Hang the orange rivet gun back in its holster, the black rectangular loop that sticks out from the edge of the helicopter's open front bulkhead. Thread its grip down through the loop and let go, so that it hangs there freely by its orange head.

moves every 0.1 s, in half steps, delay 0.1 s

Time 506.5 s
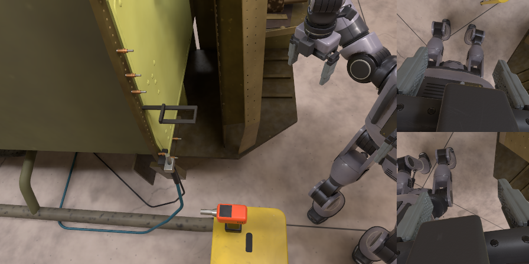C556 R555653396500600500438500579094e570622462 L586650316500600500438500578094e635624273

hold
E490491
E466470
E440446
E426433
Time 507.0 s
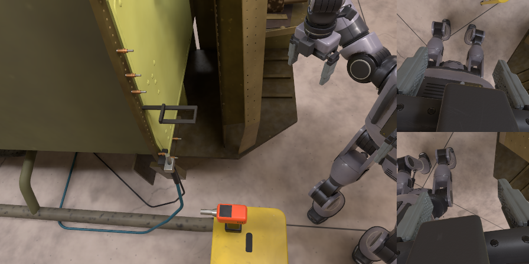C556 R555653396500600500438500578094e570622462 L586650316500600500438500578094e635624273

E435442
hold
hold
hold
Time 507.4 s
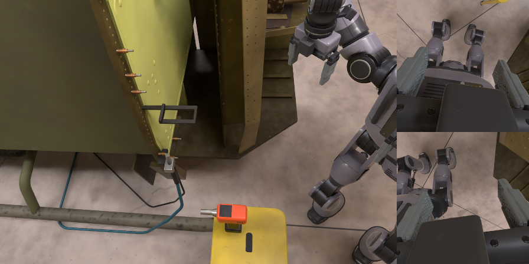C556 R555653396500600500438500578094e570622462 L586650316500600500438500578094e635624273

hold
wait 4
R498500502500502500500
R496502504498504500500
R493504509498506500500
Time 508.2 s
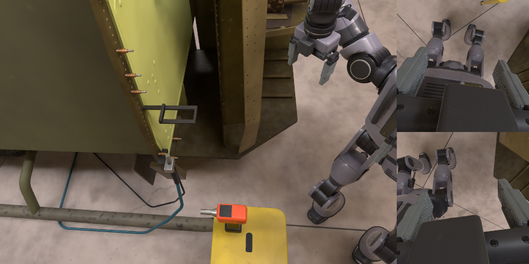C556 R555653396500600500439500579094e570623463 L586650316500600500438500578094e635624273

R491506513496508502500e506512513
R490506517496512502500e510516519
R488508519494514503500e508522521
R484512522494516501500e507528523
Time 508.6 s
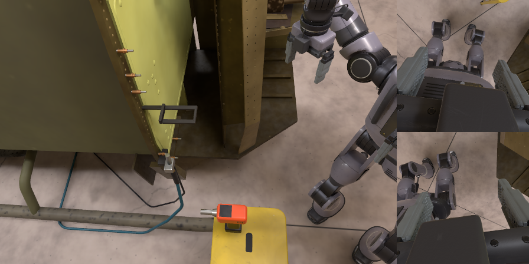C556 R553654400498600497446502584094e571627466 L586650316500600500438500578094e635624273

R483514524492518501500e505532524
R485518524492518501500e505536526
R484520522492520503500e503540524
R482524520492520501500e498544522
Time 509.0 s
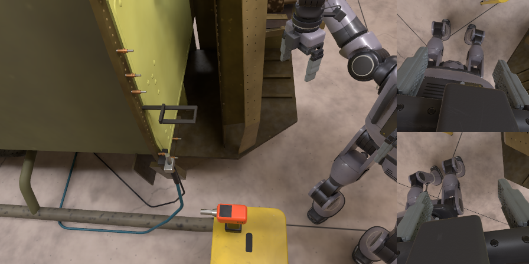C556 R549658405497600491458507590094e572635472 L586650316500600500438500578094e635624273

R482526516490518499500e496548519
R481530512490516499500e492550515
R483530508492516501500e489548511
R484530502492516501500e485550508
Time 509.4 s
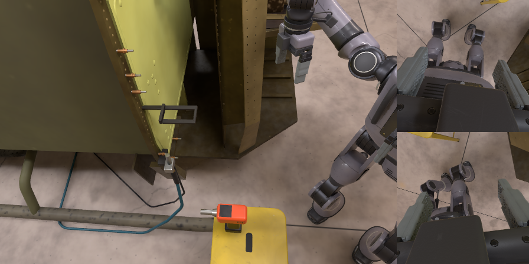C556 R545664408495599484470514594094e570645475 L586650317500600500438500578094e635624273

R485532494492514501500e480550502
R485530488494510501500e473548497
R486528481494508503500e469544489
R487526475496506502500e466538486
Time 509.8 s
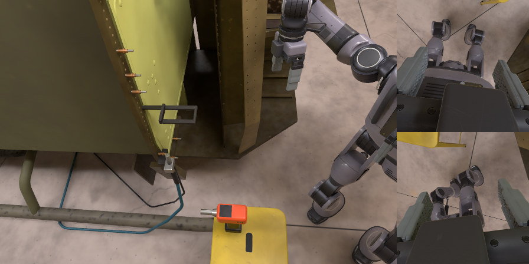C556 R542671405493598479477519596094e565655475 L586650316500600500438500578094e635624273

R488522469496506504500e464532482
R488518467499504506500e459526476
R490514465499504510500e461518474
R492510463499502510500e462512470
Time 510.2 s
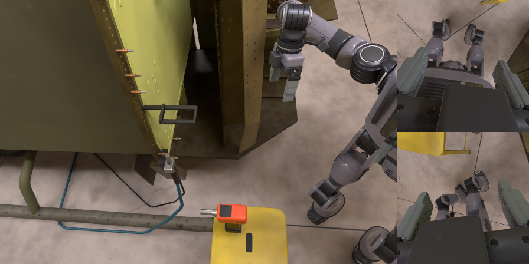C556 R540675398487597478480519596094e557661470 L586650316500600500438500578094e635624273

R494506462501502512500e464506466
R494502462504502514500e466496468 Le500498500
R494498464504502516500e473488471
R494494464504502518500e472482469
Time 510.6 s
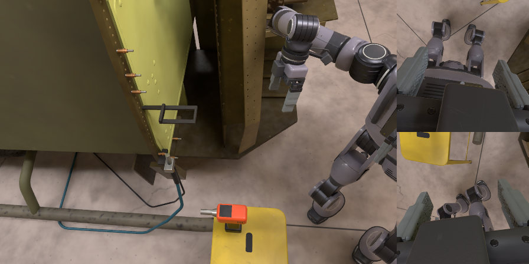C556 R538676391478595480479516597094e550661463 L586650316500600500438500578094e635624273

R494492468504502518500e477478470
R495492474504502518500e481478474
R496490478504502518500e485474476
R496490480504502518500e490472481
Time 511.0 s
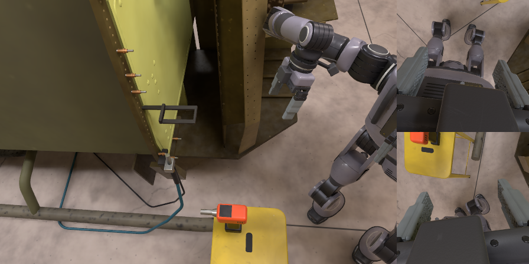C556 R537674385465592483479510597094e545656457 L586650317500600500438500578094e635624273

R496488484502502516500e492478485
R497488488502504514500e494478487
R497490490501504512500e495482489
R497492492501502512500e499482492
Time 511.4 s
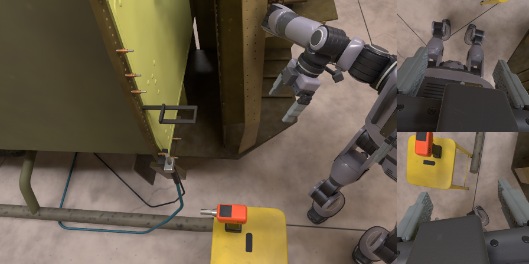C556 R536671382455588486481506598094e544651454 L586650316500600500438500578094e635624273

R497494494503502510500e497484492
R498494496
R498496496500500504500
hold
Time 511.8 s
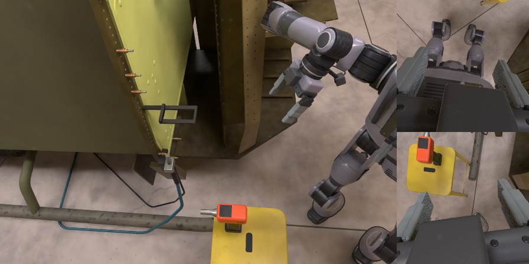C556 R536670381451586487481504598094e543649452 L586650316500600500438500578094e635624273

R500500500
hold
hold
R496512486500502498500
R492524469502504498500
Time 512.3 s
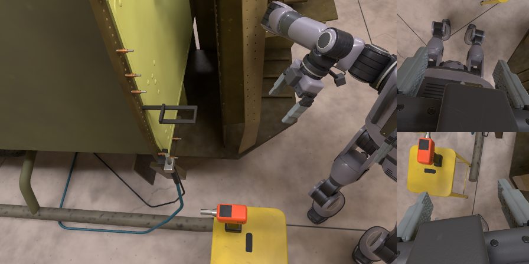C556 R536671380451586487481504598094e543649452 L586650317500600500438500578094e635624273

R486538451502508498500
R481548442502508496500e476488450
R477558436502508496500
R474566430502510496500
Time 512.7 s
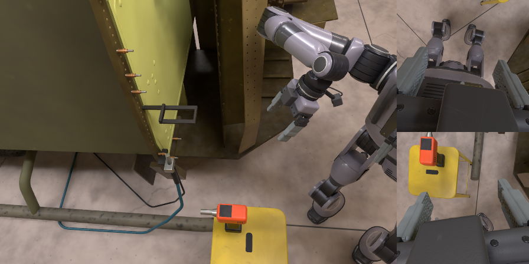C556 R532681368452588491487503599094e538647441 L586650317500600500438500578094e635624273

R474570428500512496500
R472572429500510496500
R472572433499510494500
R470574433501510494500
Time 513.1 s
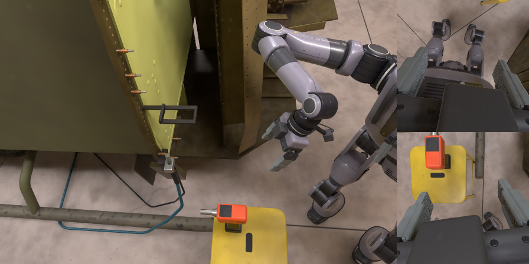C556 R526696354455589496495502600094e532649425 L586650316500600500438500578094e635624273

R471576435502510496500
R469576437500510496500
R467578441499510494500e495526436
R467578443501510494500
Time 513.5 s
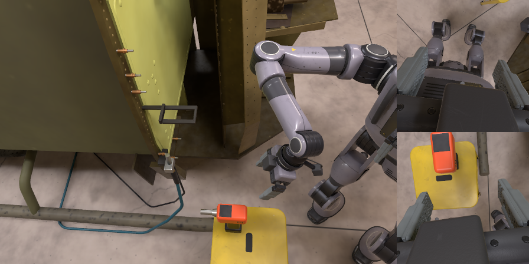C556 R520713340459591501503501600094e530655411 L586650316500600500438500578094e635624273

R468572451502510496500
R471564461500508498500
R477550472
R480538482
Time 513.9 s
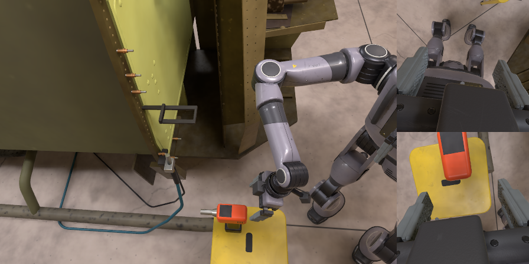C556 R514727332461592504509500600094e530661400 L586650316500600500438500578094e635624273

R485526490
R492516497
R496508498
hold
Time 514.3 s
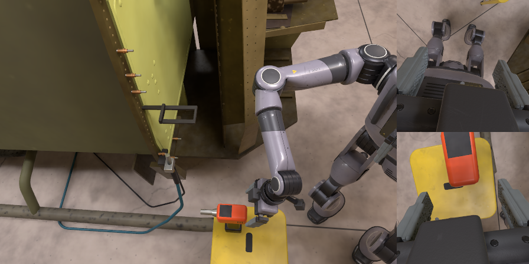C556 R512731331461592504509500600094e530664399 L586650316500600500438500578094e635624273

hold
hold
R488508503
R476522505500502498500
R463538508
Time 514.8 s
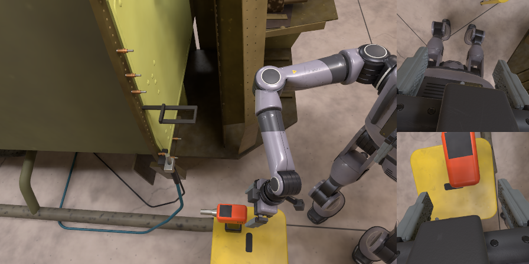C556 R510732331461592503509500600094e530665399 L586650316500600500438500578094e635624273

R457548507500502500500
R453554507
R457554507
R462546504
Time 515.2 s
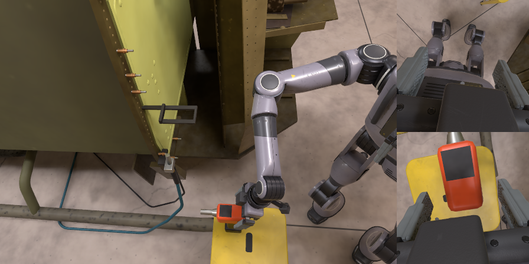C556 R501742333461592504510500599094e531670398 L586650316500600500438500578094e635624273

R470536503
R478526502
R486516502
R494508501
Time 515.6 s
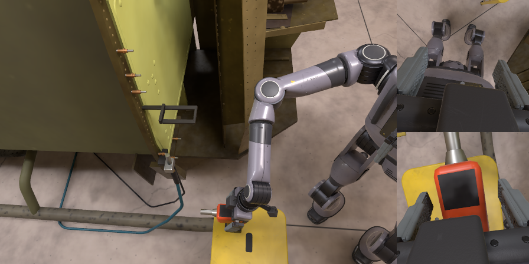C556 R495750333461592504510500599094e531674397 L586650316500600500438500578094e635624273

hold
hold
R500500500500502500460
R500500500500502500460
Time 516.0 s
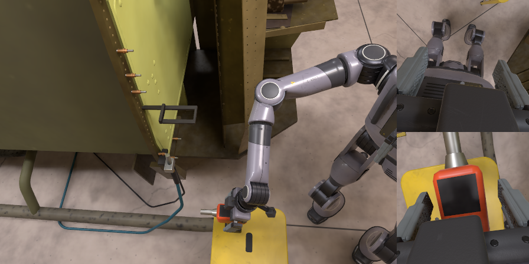C556 R495750333461592504510500599094e531674397 L586650316500600500438500578094e635624273

R500500500500500500460
R500500500500500500460
R500500500500500500490
R500500500500500500490
R500500500500500500490
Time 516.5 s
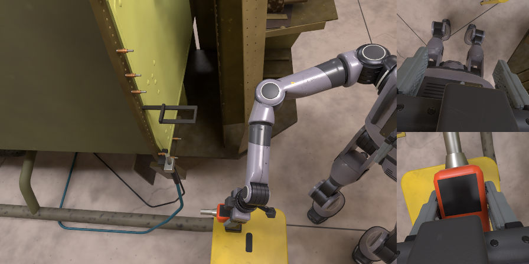C556 R495750333461592504511500599061e531674396 L586650316500600500438500578094e635624273

hold
hold
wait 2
R500496500 L500496500
R500484500e500480502 L500484500e500484500
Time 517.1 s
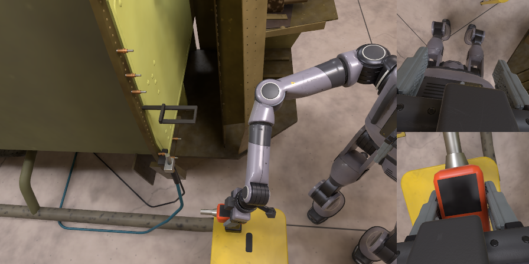C556 R495750333461592504511500599061e531674396 L586650316500600500438500578094e635624273

R500464500e500464502 L500466500e500468500
R500442498e498452502 L502452502e500456502
R502432498e498448504 L504452502e500456502
R502438498e498448504 L502456500e500458500
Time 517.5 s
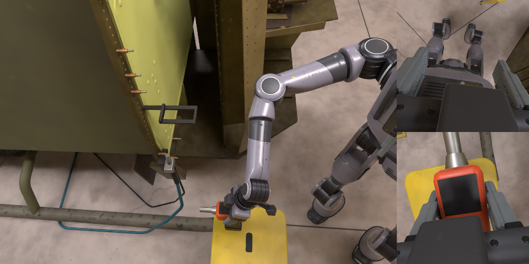C556 R495742333461592505511500599061e531666397 L586641317500600501438500578094e635616274

R502448498e498452502 L502458500e500458500
R502454500e500456502 L502460500e500460500
R502452500e500458502 L502460500e500460500
R502458500e500460500 L502466500e500462496
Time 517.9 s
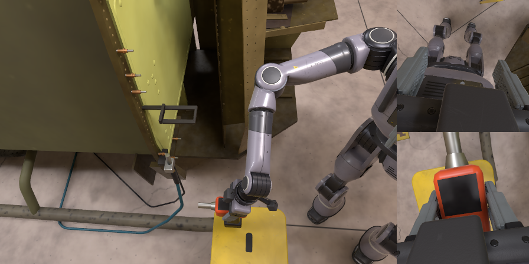C556 R494732333461592504511500599061e531656397 L586632316501600500438500578094e635607274

R502474500e500472498 L502482502e499474494
hold
hold
L502498500
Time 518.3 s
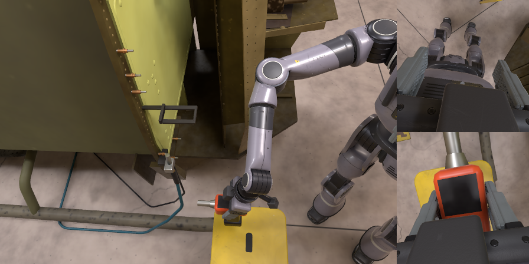C556 R494730333461592504511500599061e531654396 L586630316501600500438500578094e635604273

hold
hold
R502478500
R500458502
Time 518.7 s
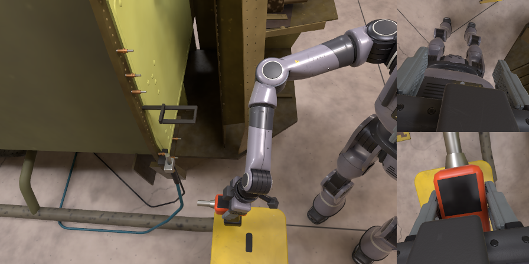C556 R494729333461592505511500599061e531653397 L586630316501600500438500578094e635604273

R498432504
R499414508502500500500
R495398513504500500500
R494390515504500500500
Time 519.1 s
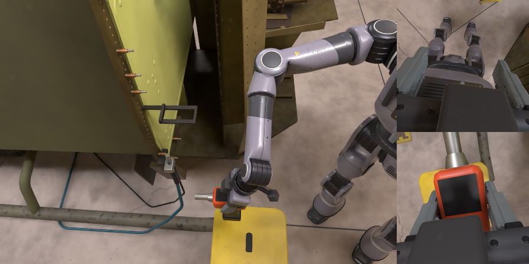C556 R493713335462592506510498599061e530645400 L586630316501600500438500578094e635604273

R492386517504500500500
R490384519504500500500
R491386523506500499500
R487386526506500501500
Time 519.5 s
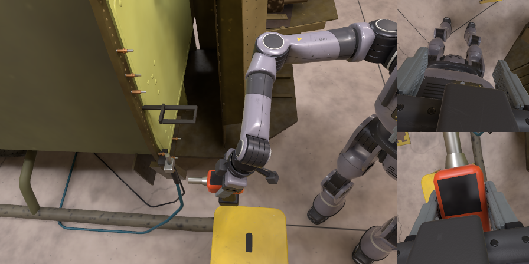C556 R491691339463592510510494599061e530635403 L586630316501600500438500578094e635604273

R485388530504500502500
R481388532504500500500
R478390537506500499500
R476394541
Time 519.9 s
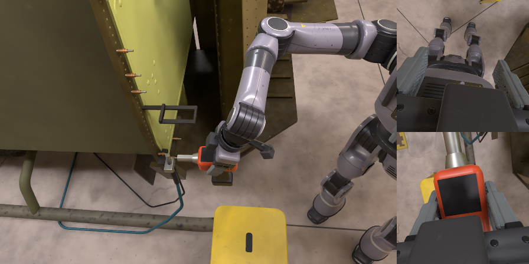C556 R486668346463592514510490599061e532626406 L586630316501600500438500578094e635604273

R473400549504500502500
R468406556506500501500
R463412565506500499500
R457422569504500500500
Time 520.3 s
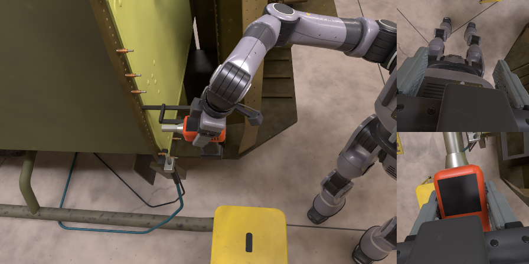C556 R479649358463591517510486598061e534619408 L586630316501600500438500578094e635604273

R452436578504500502500
R449452582506500501500
R449470582
R454486576
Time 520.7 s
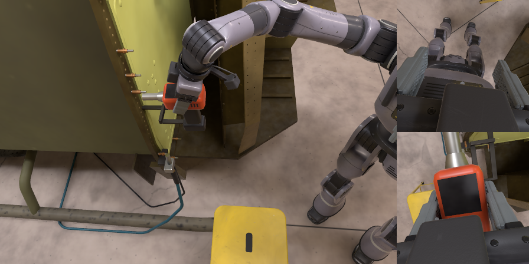C556 R468640375463591520510482598061e535616412 L586630317501600500438500578094e635604273

R461500567502502502500
R470506552
R480506534502500500500
R488504521
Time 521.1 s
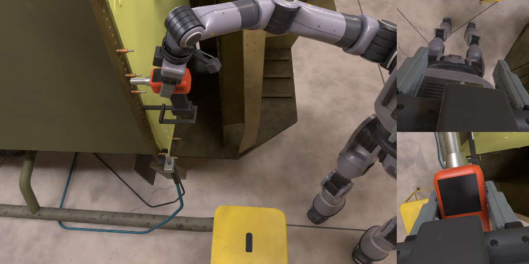C556 R460642387463591521511482598061e535618416 L586630317501600500438500578094e635604273

R495500511
hold
hold
hold
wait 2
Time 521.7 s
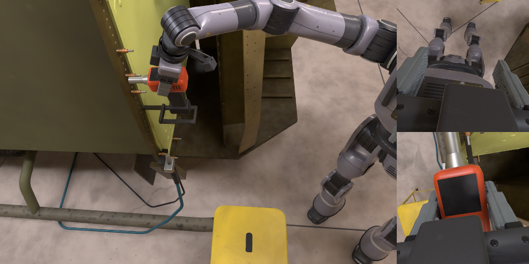C556 R459643389463591521511481598061e534618416 L586630317501600500438500578094e635604273

R506490499
R508488499
hold
hold
hold
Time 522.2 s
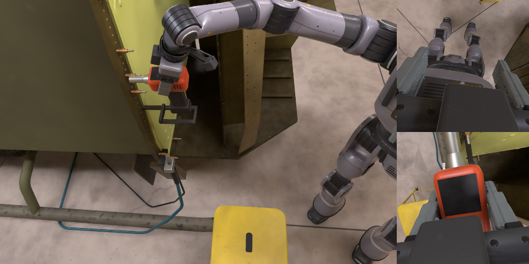C556 R459642389463591521511481598061e535618416 L586630316501600500438500578094e635604273

hold
R502498500
R502502502
R502504504
R504502504502500500500
R504502502
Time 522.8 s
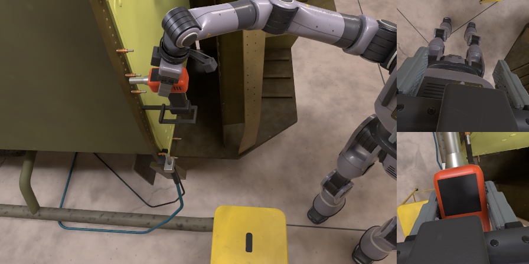C556 R459644389463590521511481598061e534619418 L586630317501600500438500578094e635604273

R502502502
R502504502
R504504502
R504502498
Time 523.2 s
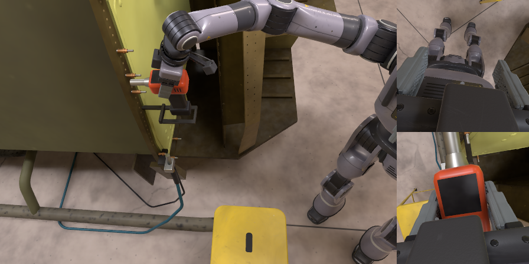C556 R459647390463590522511481598061e534620419 L586630317501600500438500578094e635604273

R503498492
R503496488
R503494490498500500500
R504492496496500500500
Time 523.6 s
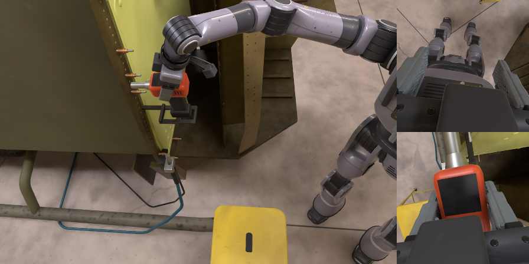C556 R459648388463590522511481598061e534621418 L586630316501600500438500578094e635604273

R504494502494498503500
R504496504490498503500
R505496506490500501500
R504496504492500501500
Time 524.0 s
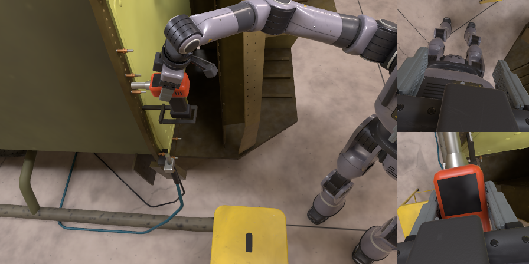C556 R459649389462591519511484598061e534622422 L586630317501600500438500578094e635604273

R504498504492500501500
R505500506
R505500506494498501500
R503500506
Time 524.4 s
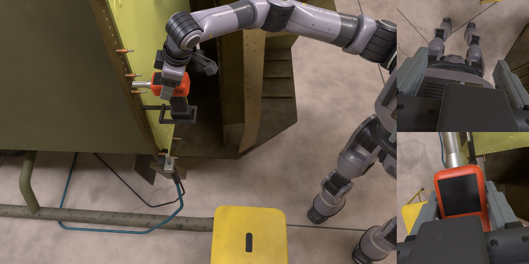C556 R459650391462591515511488599061e534623425 L586630317501600500438500578094e635604273

R504496504496500500500
R504494502
hold
hold
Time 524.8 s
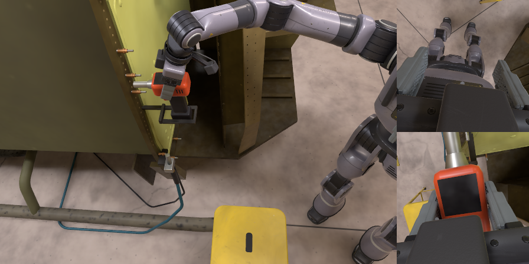C556 R459651392462592513511490599061e534623427 L586630317501600500438500578094e635604273

R504506500498500500500
R506522501496500500500
R508540503e503518530
R510552503e504520532
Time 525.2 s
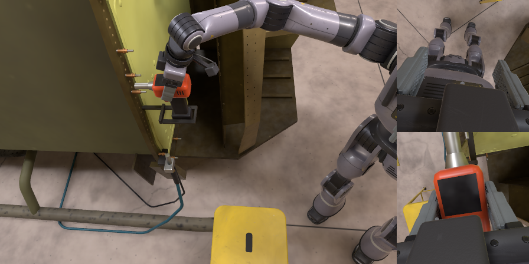C556 R460655392462591513511491599061e534626430 L586630317501600500438500578094e635604273

R510562503496500498500e503522530
R511564507496500498500
R509560509496500500500
R507552509494500501500
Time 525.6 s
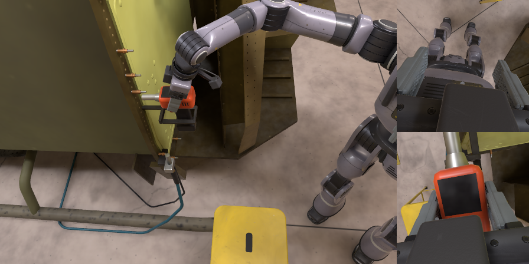C556 R461670393462592509511494599061e535632437 L586630316501600500438500578094e635604273

R505540506492500501500
R504528504492500501500
R504516502
R504508502498500500500
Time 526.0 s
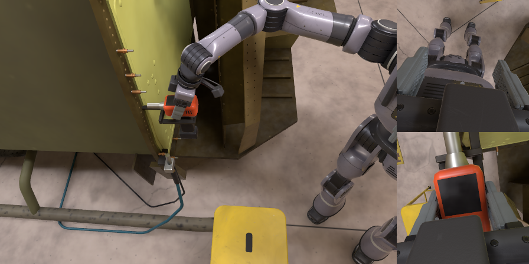C556 R462680395461592504511500599061e536636441 L586630317501600500438500578094e635604273

R502504500
R502502500
hold
hold
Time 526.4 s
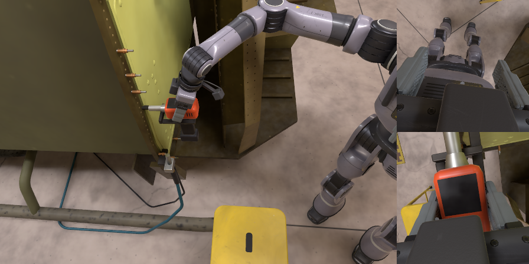C556 R462683395461592504511500599061e536636442 L586630317501600500438500578094e635604273

hold
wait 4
R502494500
R502498500
R502500500
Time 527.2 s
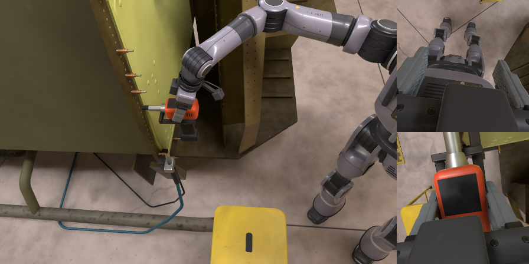C556 R462683395461592504510500599061e536636441 L586630317501600500438500578094e635604273

R504500500
R504504500
R502492500
hold
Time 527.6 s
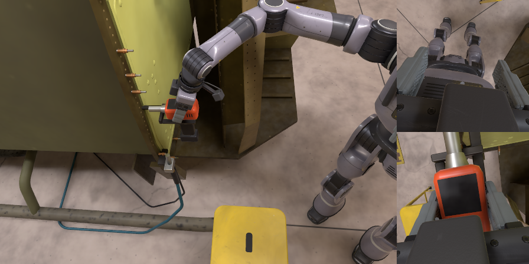C556 R462683395461592504510500599061e536636441 L586630316500600500438500578094e635604273

hold
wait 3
R502500500500500500534
hold
hold
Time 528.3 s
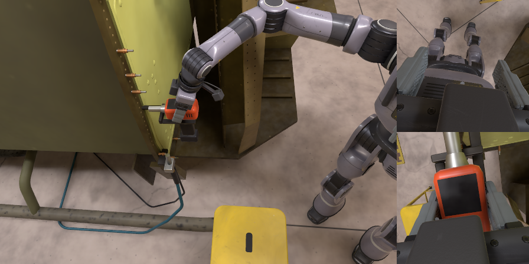C556 R461683395461592504510500599061e536636441 L586630316500600500438500578094e635604273

hold
R502500502
R506490501
R512474499
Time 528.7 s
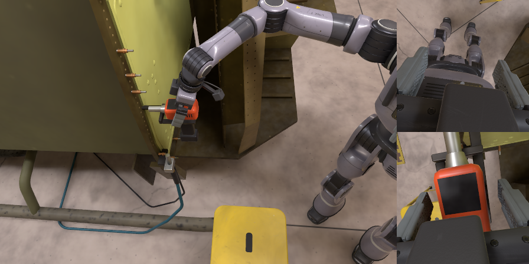C556 R462683395461592504510500599094e536636442 L586630316500600500438500578094e635604273

R522456498
R532442498
R546430497
R558424494
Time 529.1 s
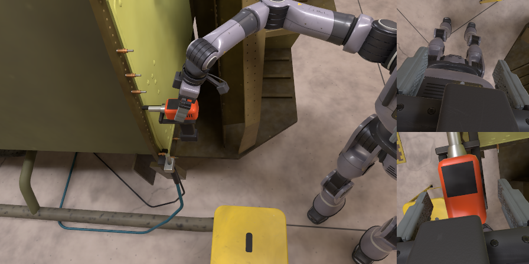C556 R467672394461592504510500599094e538634444 L586630316500600500438500578094e635604273

R572430494
R582442493
R580458493
R568474494
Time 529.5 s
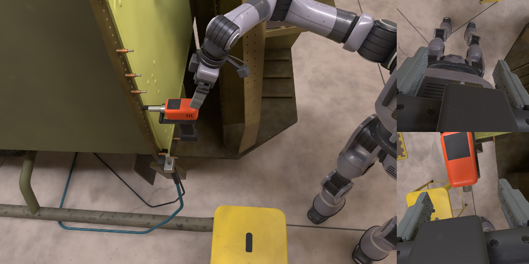C556 R483658392460592503510501599094e541632449 L586630316500600500438500578094e635604273

R546488495
R526494497
R512500499
hold
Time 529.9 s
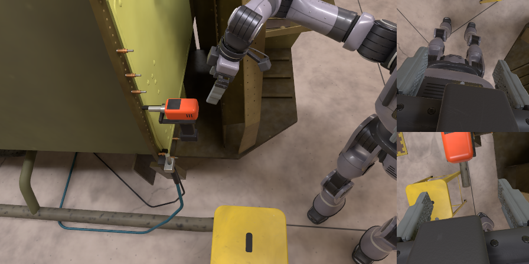C556 R491655392461592504511501599094e541632450 L586630316500600500438500578094e635604273

hold
hold
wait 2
R498502498
hold
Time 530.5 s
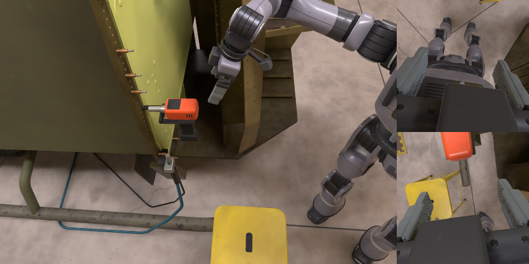C556 R492656391461592504511501599094e541632450 L586630316500600500438500578094e635604273

R498502500
hold
hold
hold
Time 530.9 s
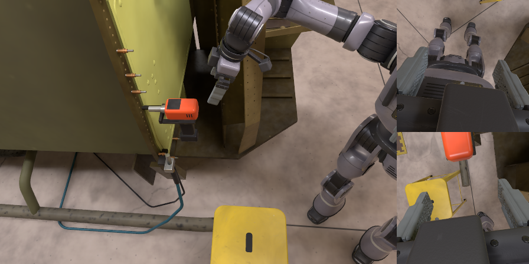C556 R491656391461592504511501599094e541632450 L586630316500600500438500578094e635604273

hold
hold
hold
hold
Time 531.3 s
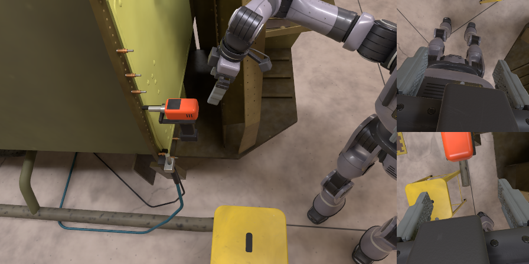C556 R491656391461592504511501599094e541632450 L586630316500600500438500578094e635604273

done
